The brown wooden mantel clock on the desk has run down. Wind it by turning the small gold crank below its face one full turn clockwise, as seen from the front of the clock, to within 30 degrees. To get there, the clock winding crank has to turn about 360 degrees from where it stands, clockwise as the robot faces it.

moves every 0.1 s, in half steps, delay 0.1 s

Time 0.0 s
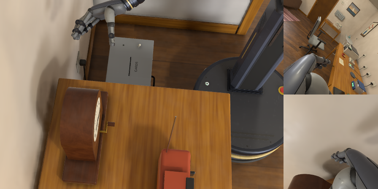C566 R476741402476530408405513529096t515488623i521606624m504606625r487607622l472604602e582746472 L653714306413525458455492589096t515512623i521394624m504394625r487393622l472396602e740747383

hold
Rt507504501i500503499m500501500
Rt537526501i501509496m500509499r500504499
Rt558557487i503525486m500522495r499513495l497504497
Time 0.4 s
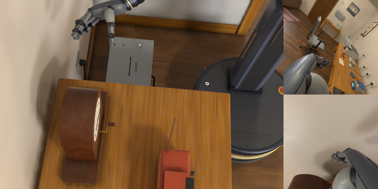C566 R476741402476530408405513529096t516489623i521606624m504606625r487607622l472604602e582746472 L653714306413525458455492589096t515512623i521394624m504394625r487393622l472396602e740747383

Rt552583467i505531479m500539482r497528485l494509493
Rt512590453i505531475m500536479r495531480l490516486
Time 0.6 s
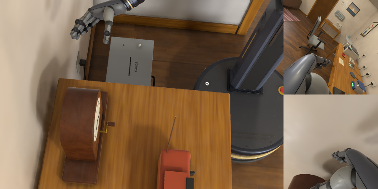C566 R476741403476530408405513529090t550510624i522614621m504616624r487611620l471605602e582746472 L653714306413525458455492589096t515512623i521394624m504394625r487393622l472396602e740747383

Rt487564463i503517483m501520487l491516485
R500500500i501503496m501507494r498509492l494508492
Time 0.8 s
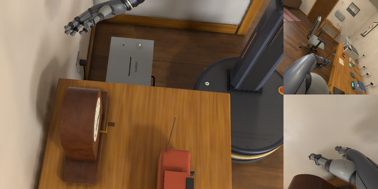C566 R476741403476530408405513529057t581568595i526637605m504643611r485633609l467611598e582746472 L653714306413525458455492589096t515512623i521394624m504394625r487393622l472396602e740747383

Rt488510496i501500500m500499501r500503497l497503497
Rt493498505i501492508m500475515r501489509l499499500
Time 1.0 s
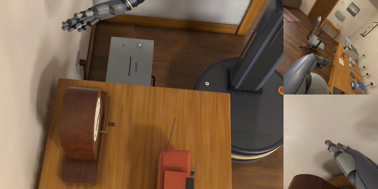C566 R476741403476530408405513529032t564599577i526641600m504649606r483642601l462618591e582746472 L653714306413525458455492589096t515512623i521394624m504394625r487393622l472396602e740747383

Rt491490513i502484513m500418513r503441520l502475513
Rt484483516i502479515m501395473r506401493l511433505
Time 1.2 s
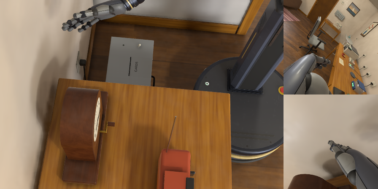C566 R476741403476530408405513529026t559600578i527639603m504645610r483640602l461618592e582746472 L653714306413526458455492589096t515512623i521394624m504394625r487393622l472396602e740747383

Rt476482513i502481512m501420446r506411452l516422472
Rt482488505i501490505r504453439l513446453
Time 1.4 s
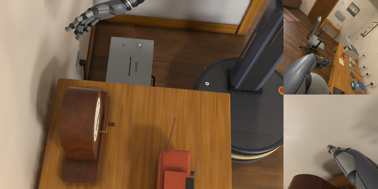C566 R476741402476530408405513529000t552592589i528623616m505572619r486584620l466590606e582746472 L653714306413526458455492589096t515512623i521394624m504394625r487393622l472396602e740747383

Rl507483459
Rt497497499i500500499m500500493l503500484
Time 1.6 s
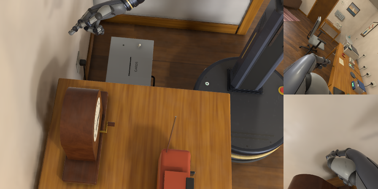C566 R476741402476530408405513529000t535582594i529611622m505540574r489537572l476537574e582746472 L653714306413526458455492589096t515512623i521394624m504394625r487393622l472396602e740747383

Rt499497501i500499500m500501494r500500497l501501494
R506504499506498503500i500500499r500500499
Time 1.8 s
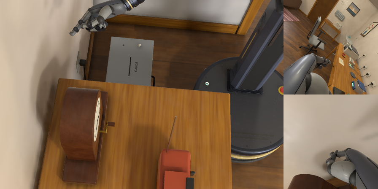C566 R476741402476530408405513529000t533580593i528609623m505540568r490537560l478536558e582746472 L653714306413526458455492589096t515512623i521394624m504394625r487393622l472396602e740747383

R512508498513494506500t500499501i501503498m500500497
R519512495521490511500i501504498l500500498
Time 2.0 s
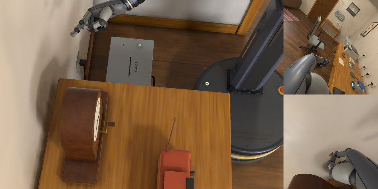C566 R477741402476532408405512529000t533578594i528606624m505541564r490537559l478537556e582745472 L653714306413526458455492589096t515512623i521394624m504394625r487393622l472396602e740747383

R525514493528488514500
R529516494532488515500l500501499
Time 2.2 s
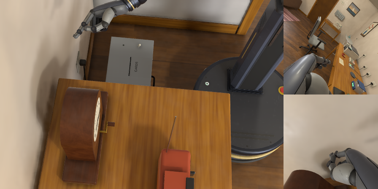C566 R479743402478538410404506526000t533578595i528606624m505540564r490537559l478537556e583744474 L653714306413526458455492589096t515512623i521394624m504394625r487393622l472396602e740747383

R530518490532486517500
R532520488532486517500
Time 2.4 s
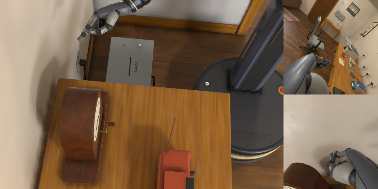C566 R482745401480548414402497522000t533578595i528606624m505540564r490537559l478537554e584743476 L653714306413526458455492589096t515512623i521394624m504394625r487393622l472396602e740747383

R536518485530486514500
R536520485530486514500
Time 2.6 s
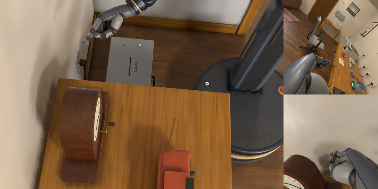C566 R485748400481557420402489516000t533578595i528606624m505540564r490537559l478538554e585741478 L653714306413526458455492589096t515512623i521394624m504394625r487393622l472396602e740747383

R534520485532486515500
R535518483532486515500
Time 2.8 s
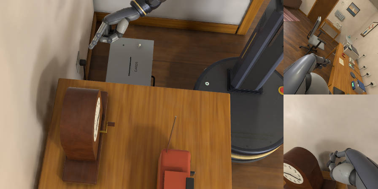C566 R489750399481565426402482509000t533578595i528606624m505540564r490537559l478538554e586741479 L653714306413526458455492589096t515512623i521394624m504394625r487393622l472396602e740747383

R533518482532486517500
R531518482532486517500
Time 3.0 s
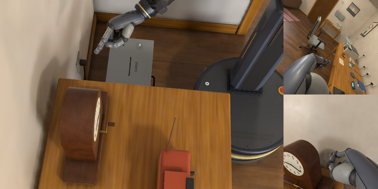C566 R493753397481572434403476501000t533578595i528606624m505540564r490537559l478538554e587740479 L653714306413526458455492589096t515512623i521394624m504394625r487393622l472396602e740747383

R531516482532486515500
R531516482532486515500
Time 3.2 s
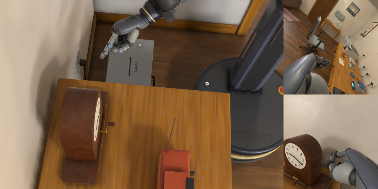C566 R497755396479579442405470492000t533578595i528606624m505540564r490537559l478538554e588741479 L653714306413526458455492589096t515512623i521394624m504394625r487393622l472396602e740747383

R529516480532486515500
R529514478530486514500
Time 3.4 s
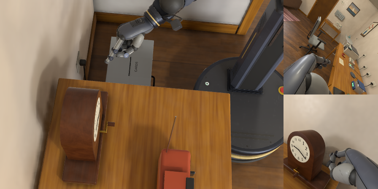C566 R500757394478584451408466483000t533578595i528606624m505540564r490537559l478538554e588741479 L653714306413526458455492589096t515512623i521394624m504394625r487393622l472396602e740747383

R527514478530486514500
R527514478532486517500
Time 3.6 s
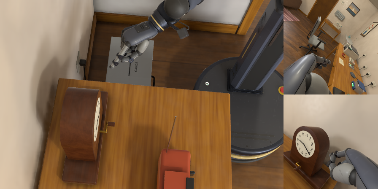C566 R503759392475588460411463474000t533578595i528606624m505540564r490537559l478538554e588741478 L653714306413526458455492589096t515512623i521394624m504394625r487393622l472396602e740747383

R526514475532486517500e480502495
R526514475532486515500e459488506
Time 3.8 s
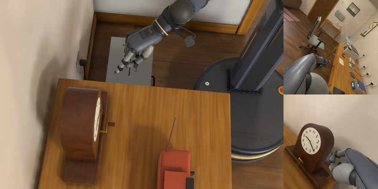C566 R506760390471591470415461465000t533578595i528606624m505540564r490537559l478538554e587742477 L653714306413526458455492589096t515512623i521394624m504394625r487393622l472396602e740747383

R524514475532486515500e449484507
R522514473532486515500e456496494
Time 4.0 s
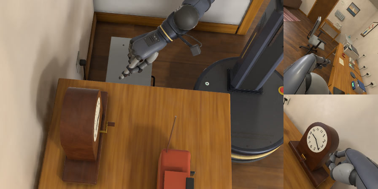C566 R509762388467592480419461456000t533578595i528606624m505540564r490537559l478538554e583741478 L653714306413526458455492589096t515512623i521394624m504394625r487393622l472396602e740747383

R522514473532486515500e466508481
R522512471532486515500e469512476
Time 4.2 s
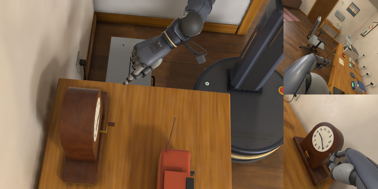C566 R511764385463592489424463447000t533578595i528606624m505540564r490537559l478538554e578741477 L653714306413525458455492589096t515512623i521394624m504394625r487393622l472396602e740747383

R521512469530486514500e468514471
R519514468530486516500e466514467
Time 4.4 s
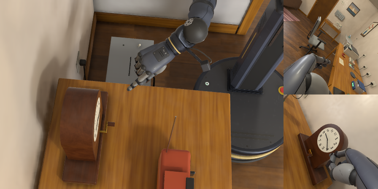C566 R513765382457590499429466438000t533578595i528606624m505540564r490537559l478538554e575742474 L653714306413526458455492589096t515512623i521394624m504394625r487393622l472396602e740747383

R517516468532486517500
R515516468532486515500
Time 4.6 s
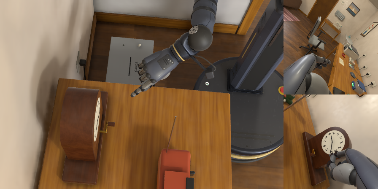C566 R515766379452587507435469431000t533578595i528606624m505540564r490537559l478538554e571744471 L653714306413526458455492589096t515512623i521394624m504394625r487393622l472396602e740747383

R511518465532488515500
R507520465532488515500
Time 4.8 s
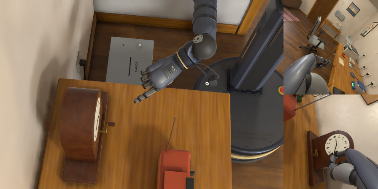C566 R516768376446583515440474424000t533578595i528606624m505540564r490537559l478538554e568745467 L653714306413526458455492589096t515512623i521394624m504394625r487393622l472396602e740747383

R503520464532486515500
R494522467532486515500
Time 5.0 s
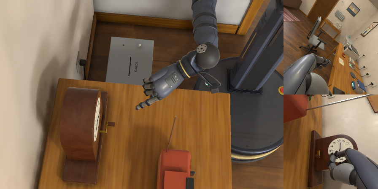C566 R517770372440577522445481419000t533578595i528606624m505540564r490537559l478538554e564747461 L653714306413526458455492589096t515512623i521394624m504394625r487393622l472396602e740747383

R486522472530486514500
R481520479530486514500
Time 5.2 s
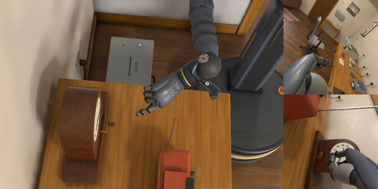C566 R516772369435570528450488414000t533578595i528606624m505540564r490537559l478538554e561748456 L653714306413526458455492589096t515512623i521394624m504394625r487393622l472396602e740747383

R474516484532486515500
R471512490532486515500
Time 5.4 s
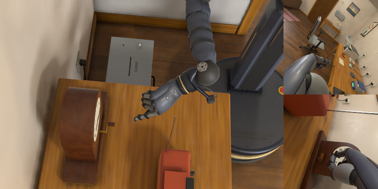C566 R514774366429563533455496411000t533578595i528606624m505540564r490537559l478538554e557748452 L653714306413526458455492589096t515512623i521394624m504394625r487393622l472396602e740747383

R472510496530486514500e461482487
R474506498528486514500
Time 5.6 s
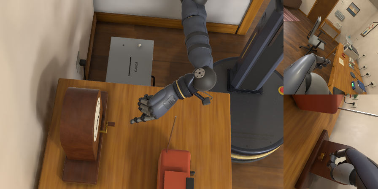C566 R510775365424554536460505408000t533578595i528606624m505540564r490537559l478538554e553747450 L653714306413526458455492589096t515512623i521394624m504394625r487393622l472396602e740747383

R474504498526488514500
R478502499523490511500
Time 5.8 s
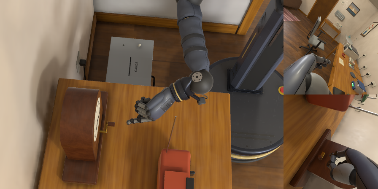C566 R507776365419545538465514408000t533578595i528606624m505540564r490537559l478538554e549745449 L653714306413526458455492589096t515512623i521394624m504394625r487393622l472396602e740747383

R482502500519492509500
R488502500511496506500
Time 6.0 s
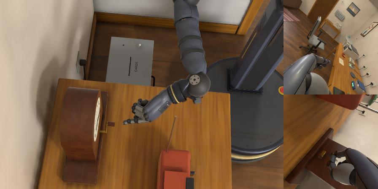C566 R505776365416538538467520408000t533578595i528606624m505540564r490537559l478538554e547743447 L653714306413526458455492589096t515512623i521394624m504394625r487393622l472396602e740747383

hold
hold
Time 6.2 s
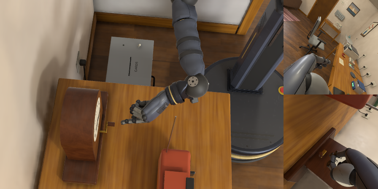C566 R503776365414534539468524408000t533578595i528606624m505540564r490537559l478538554e545743447 L653714306413526458455492589096t515512623i521394624m504394625r487393622l472396602e740747383

R498500500
R485510492500498498500
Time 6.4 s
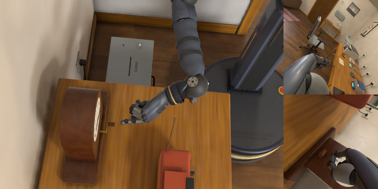C566 R503776365414534539468524408000t533578595i528606624m505540564r490537559l478538554e545743447 L653714306413526458455492589096t515512623i521394624m504394625r487393622l472396602e740747383

R472518486
R463514491
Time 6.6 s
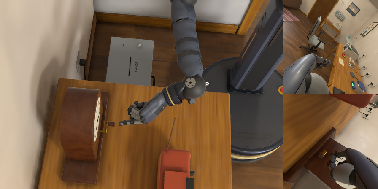C566 R501777364414534538469525408000t533578595i528606624m505540564r490537559l478538554e545742446 L653714306413525458455492589096t515512623i521394624m504394625r487393622l472396602e740747383

R463508503
R472506510
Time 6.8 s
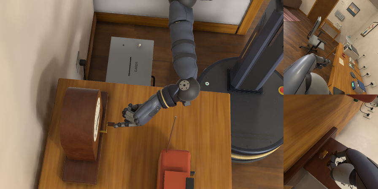C566 R496779363414534538469525408000t533578595i528606624m505540564r490537559l478538554e544742445 L653714306413526458455492589096t515512623i521394624m504394625r487393622l472396602e740747383

R482508512
R490510513
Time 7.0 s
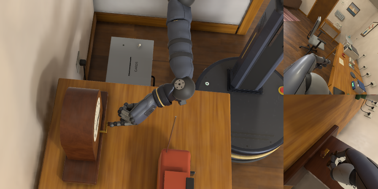C566 R494780364414535538469525408000t533578595i528606624m505540564r490537559l478538554e543741446 L653714306413526458455492589096t515512623i521394624m504394625r487393622l472396602e740747383

R496512512
R500518512
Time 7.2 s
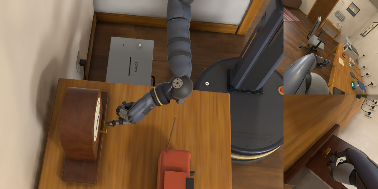C566 R493781366414535538469525408000t533578595i528606624m505540564r490537559l478538554e543741447 L653714306413526458455492589096t515512623i521394624m504394625r487393622l472396602e740747383

R500524512
R501528508
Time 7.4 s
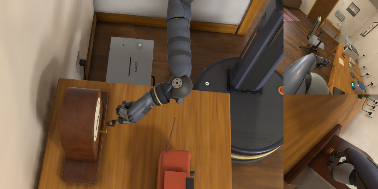C566 R493783367414535538469525408000t533578595i528606624m505540564r490537559l478538554e544741448 L653714306413526458455492589096t515512623i521394624m504394625r487393622l472396602e740747383

R501530506i501504498
R500530500i501504497
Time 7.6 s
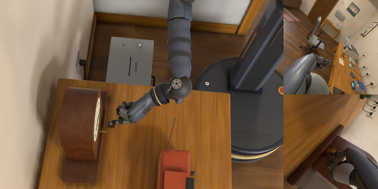C566 R493786368414534538469525408000t533578595i528606624m505540564r490537559l478538554e544741448 L653714306413525458455492589096t515512623i521394624m504394625r487393622l472396602e740747383

R499528494i501505497
R500524488i501506496
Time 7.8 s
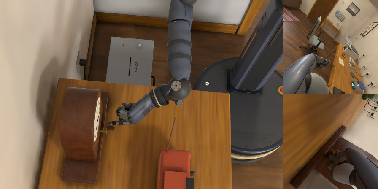C566 R493789368414535538469525408000t533578595i528605624m505540564r490537559l478538554e546742448 L653714306413526458455492589096t515512623i521394624m504394625r487393622l472396602e740747383

R500522484i502506495
R499518480i502506495
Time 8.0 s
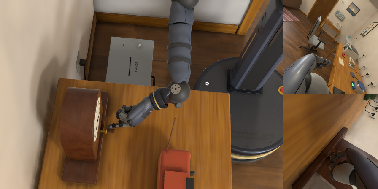C566 R493792366414534538469525408000t533578595i528606624m505540564r490537559l478538554e546743446 L653714306413526458455492589096t515512623i521394624m504394625r487393622l472396602e740747383

R499514478i502507494
R497506475i501507494e497502477
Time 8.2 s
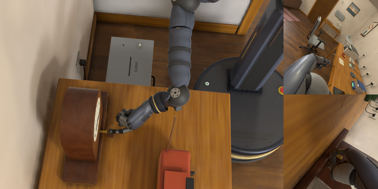C566 R493794364414534538469525408000t533578595i529609621m505540564r490537559l478538554e547745444 L653714306413526458455492589096t515512623i521394624m504394625r487393622l472396602e740747383

R498500473i501508495
R497494475i500503498
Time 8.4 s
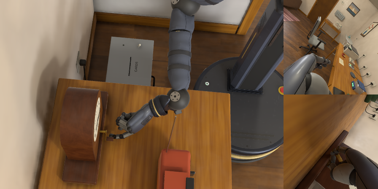C566 R492794361414534538469525408000t533578595i530613618m505540564r490537559l478538554e547745441 L653714306413525458455492589096t515512623i521394624m504394625r487393622l472396602e740747383

R497490475i499501500
R497484477i498499502
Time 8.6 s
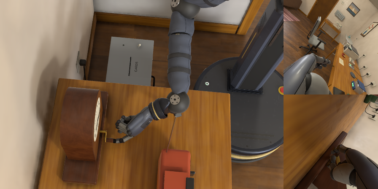C566 R492794358414534538469525408000t533578595i531615616m505540564r490537559l478538554e547746439 L653714306413526458455492589096t515512623i521394624m504394625r487393622l472396602e740747383

R499480482i498499502
R500474486i498498502
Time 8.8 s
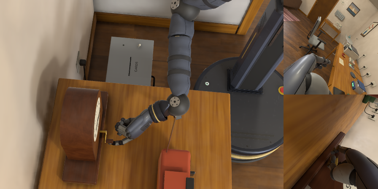C566 R492792356414534538469525408000t533578595i530615617m505540564r490537559l478538554e547746436 L653714306413526458455492589096t515512623i521394624m504394625r487393622l472396602e740747383

R499472490
R499470496i498497502
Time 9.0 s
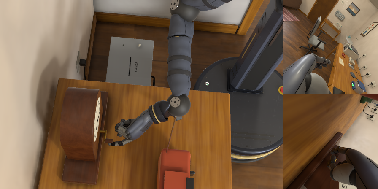C566 R492789355414535538470525408000t533578595i530614618m505540564r490537559l478538554e546746436 L653714306413526458455492589096t515512623i521394624m504394625r487393622l472396602e740747383

R500470500
R499470506i498497502
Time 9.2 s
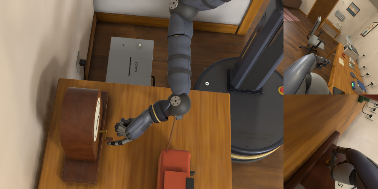C566 R492786354414535538470525408000t533578595i529613619m505540564r490537559l478538554e545745435 L653714306413526458455492589096t515512623i521394624m504394625r487393622l472396602e740747383

R500472512i498496502
R502474516i499499501
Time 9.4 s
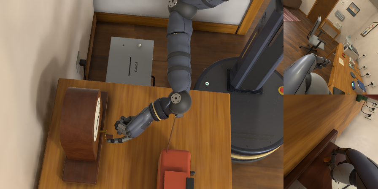C566 R492783355414535538470525408000t533578595i529612620m505540564r490537559l478538554e544744436 L653714306413526458455492589096t515512623i521394624m504394625r487393622l472396602e740747383

R501478520i499498501
R501484522i500498501
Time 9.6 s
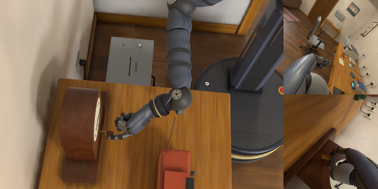C566 R492780357414535538470525408000t533578595i528612620m505540564r490537559l478538554e543743438 L653714306413526458455492589096t515512623i521394624m504394625r487393622l472396602e740747383

R501488524i499497501
R502494527i500496502
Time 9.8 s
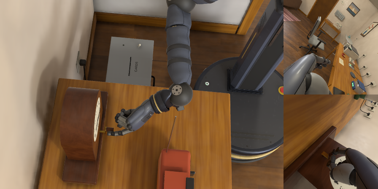C566 R492778359414535538470525408000t533578595i528612620m505540564r490537559l478538554e543742441 L653714306413526458455492589096t515512623i521394624m504394625r487393622l472396602e740747383

R502500529
R500506526
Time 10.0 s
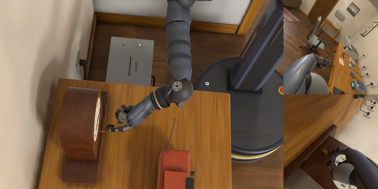C566 R492778362414535538470525408000t533578595i528611621m505540564r490537559l478538554e543741444 L653714306413525458455492589096t515512623i521394624m504394625r487393622l472396602e740747383

R501512524i500497501
R501514520
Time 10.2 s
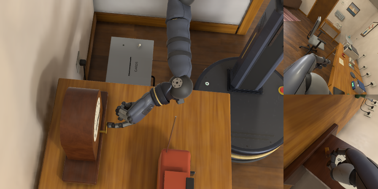C566 R492779365414535538470525408000t533578595i528610622m505540564r490537559l478538554e543740446 L653714306413525458455492589096t515512623i521394624m504394625r487393622l472396602e740747383

R502514516i501498500e498496512
R501512510
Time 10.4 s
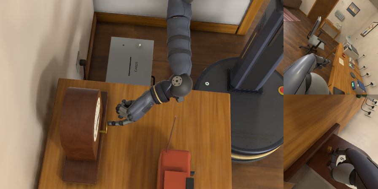C566 R493780367414535538469524408000t533578595i528608622m505540564r490537559l478538554e544740448 L653714306413526458455492589096t515512623i521394624m504394625r487393622l472396602e740747383

R499510506500500500500
Ri501500500
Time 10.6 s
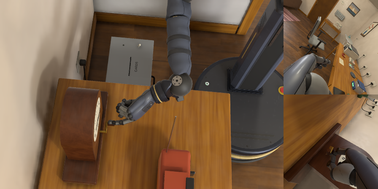C566 R493782368414535538469524408000t533578595i528608622m505540564r490537559l478538554e543740449 L653714306413526458455492589096t515512623i521394624m504394625r487393622l472396602e740747383

hold
Ri501500500
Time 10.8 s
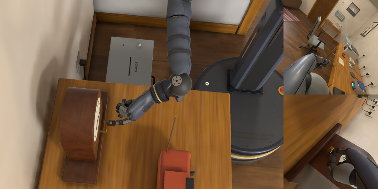C566 R493782368414535538469524408000t533578595i528608622m505540564r490537559l478538554e543740450 L653714306413526458455492589096t515512623i521394624m504394625r487393622l472396602e740747383

hold
Ri501501500
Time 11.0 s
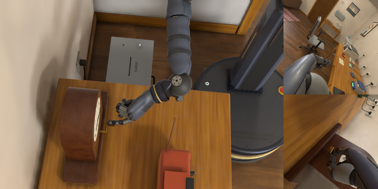C566 R493782368414535538469524408000t533578595i528608622m505540564r490537559l478538554e543740450 L653714306413526458455492589096t515512623i521394624m504394625r487393622l472396602e740747383

R506494499
R513488496500500502500
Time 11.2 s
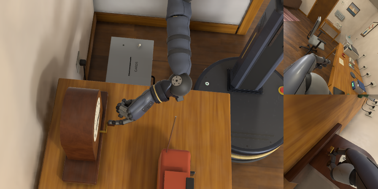C566 R493782368414535538469524408000t533578595i529609622m505540564r490537559l478538554e543740450 L653714306413526458455492589096t515512623i521394624m504394625r487393622l472396602e740747383

R523484493i500501500
R536482491
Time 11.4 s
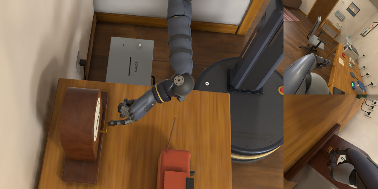C566 R494780368414534538469524408000t533578595i529609622m505540564r490537559l478538554e544740449 L653714306413526458455492589096t515512623i521394624m504394625r487393622l472396602e740747383

R550474491
R556466492
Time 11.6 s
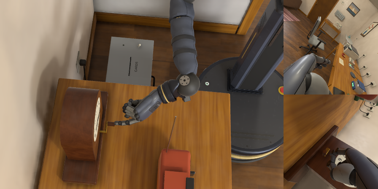C566 R499778366414534538469524408000t533578595i529610622m505540564r490537559l478538554e545741449 L653714306413526458455492589096t515512623i521394624m504394625r487393622l472396602e740747383

R555458498
R552456501
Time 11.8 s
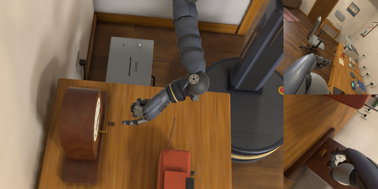C566 R505774366414534537469524408000t533578595i529610622m505540564r490537559l478538554e546742449 L653714306413526458455492589096t515512623i521394624m504394625r487393622l472396602e740747383

R542462504
R530470504
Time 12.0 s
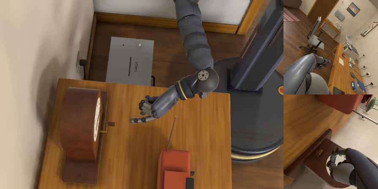C566 R511769366414534537470524408000t533578595i529610622m505540564r490537559l478538554e547743448 L653714306413525458455492589096t515512623i521394624m504394625r487393622l472396602e740747383

R516484502
hold
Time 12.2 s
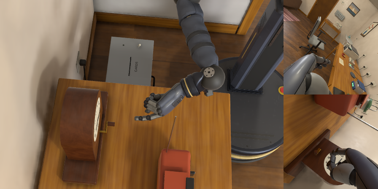C566 R514766366414534537469524408000t533578595i529610622m505540564r490537559l478538554e548744448 L653714306413525458455492589096t515512623i521394624m504394625r487393622l472396602e740747383

R500500500
hold
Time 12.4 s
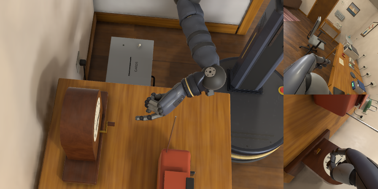C566 R514766366414534538469524408000t533578595i529610622m505540564r490537559l478538554e548744448 L653714306413526458455492589096t515512623i521394624m504394625r487393622l472396602e740747383

hold
hold
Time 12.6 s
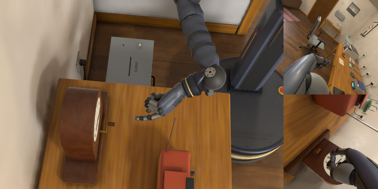C566 R514766366414534538469524408000t533578595i529610622m505540564r490537559l478538554e548744448 L653714306413526458455492589096t515512623i521394624m504394625r487393622l472396602e740747383

hold
hold
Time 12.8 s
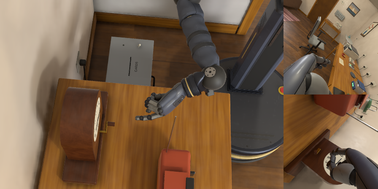C566 R514766366414534538469524408000t533578595i529610622m505540564r490537559l478538554e548744448 L653714306413526458455492589096t515512623i521394624m504394625r487393622l472396602e740747383

hold
hold
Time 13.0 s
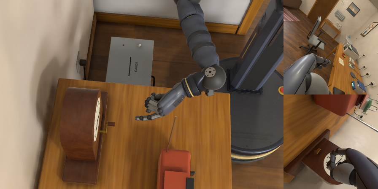C566 R514766366414534538469524408000t533578595i529610622m505540564r490537559l478538554e548744448 L653714306413526458455492589096t515512623i521394624m504394625r487393622l472396602e740747383

hold
hold
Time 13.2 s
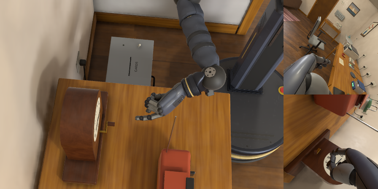C566 R514766366414534538469524408000t533578595i529610622m505540564r490537559l478538554e548744448 L653714306413526458455492589096t515512623i521394624m504394625r487393622l472396602e740747383

hold
hold
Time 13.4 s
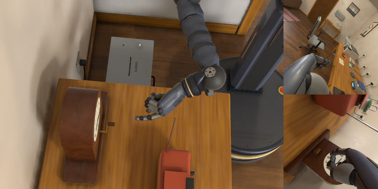C566 R514766366414534538469524408000t533578595i529610622m505540564r490537559l478538554e548744448 L653714306413526458455492589096t515512623i521394624m504394625r487393622l472396602e740747383

hold
hold
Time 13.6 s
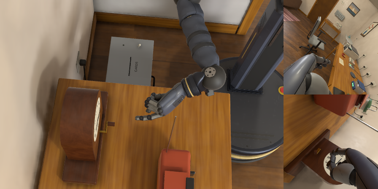C566 R514766366414534538469524408000t533578595i529610622m505540564r490537559l478538554e548744448 L653714306413526458455492589096t515512623i521394624m504394625r487393622l472396602e740747383

done
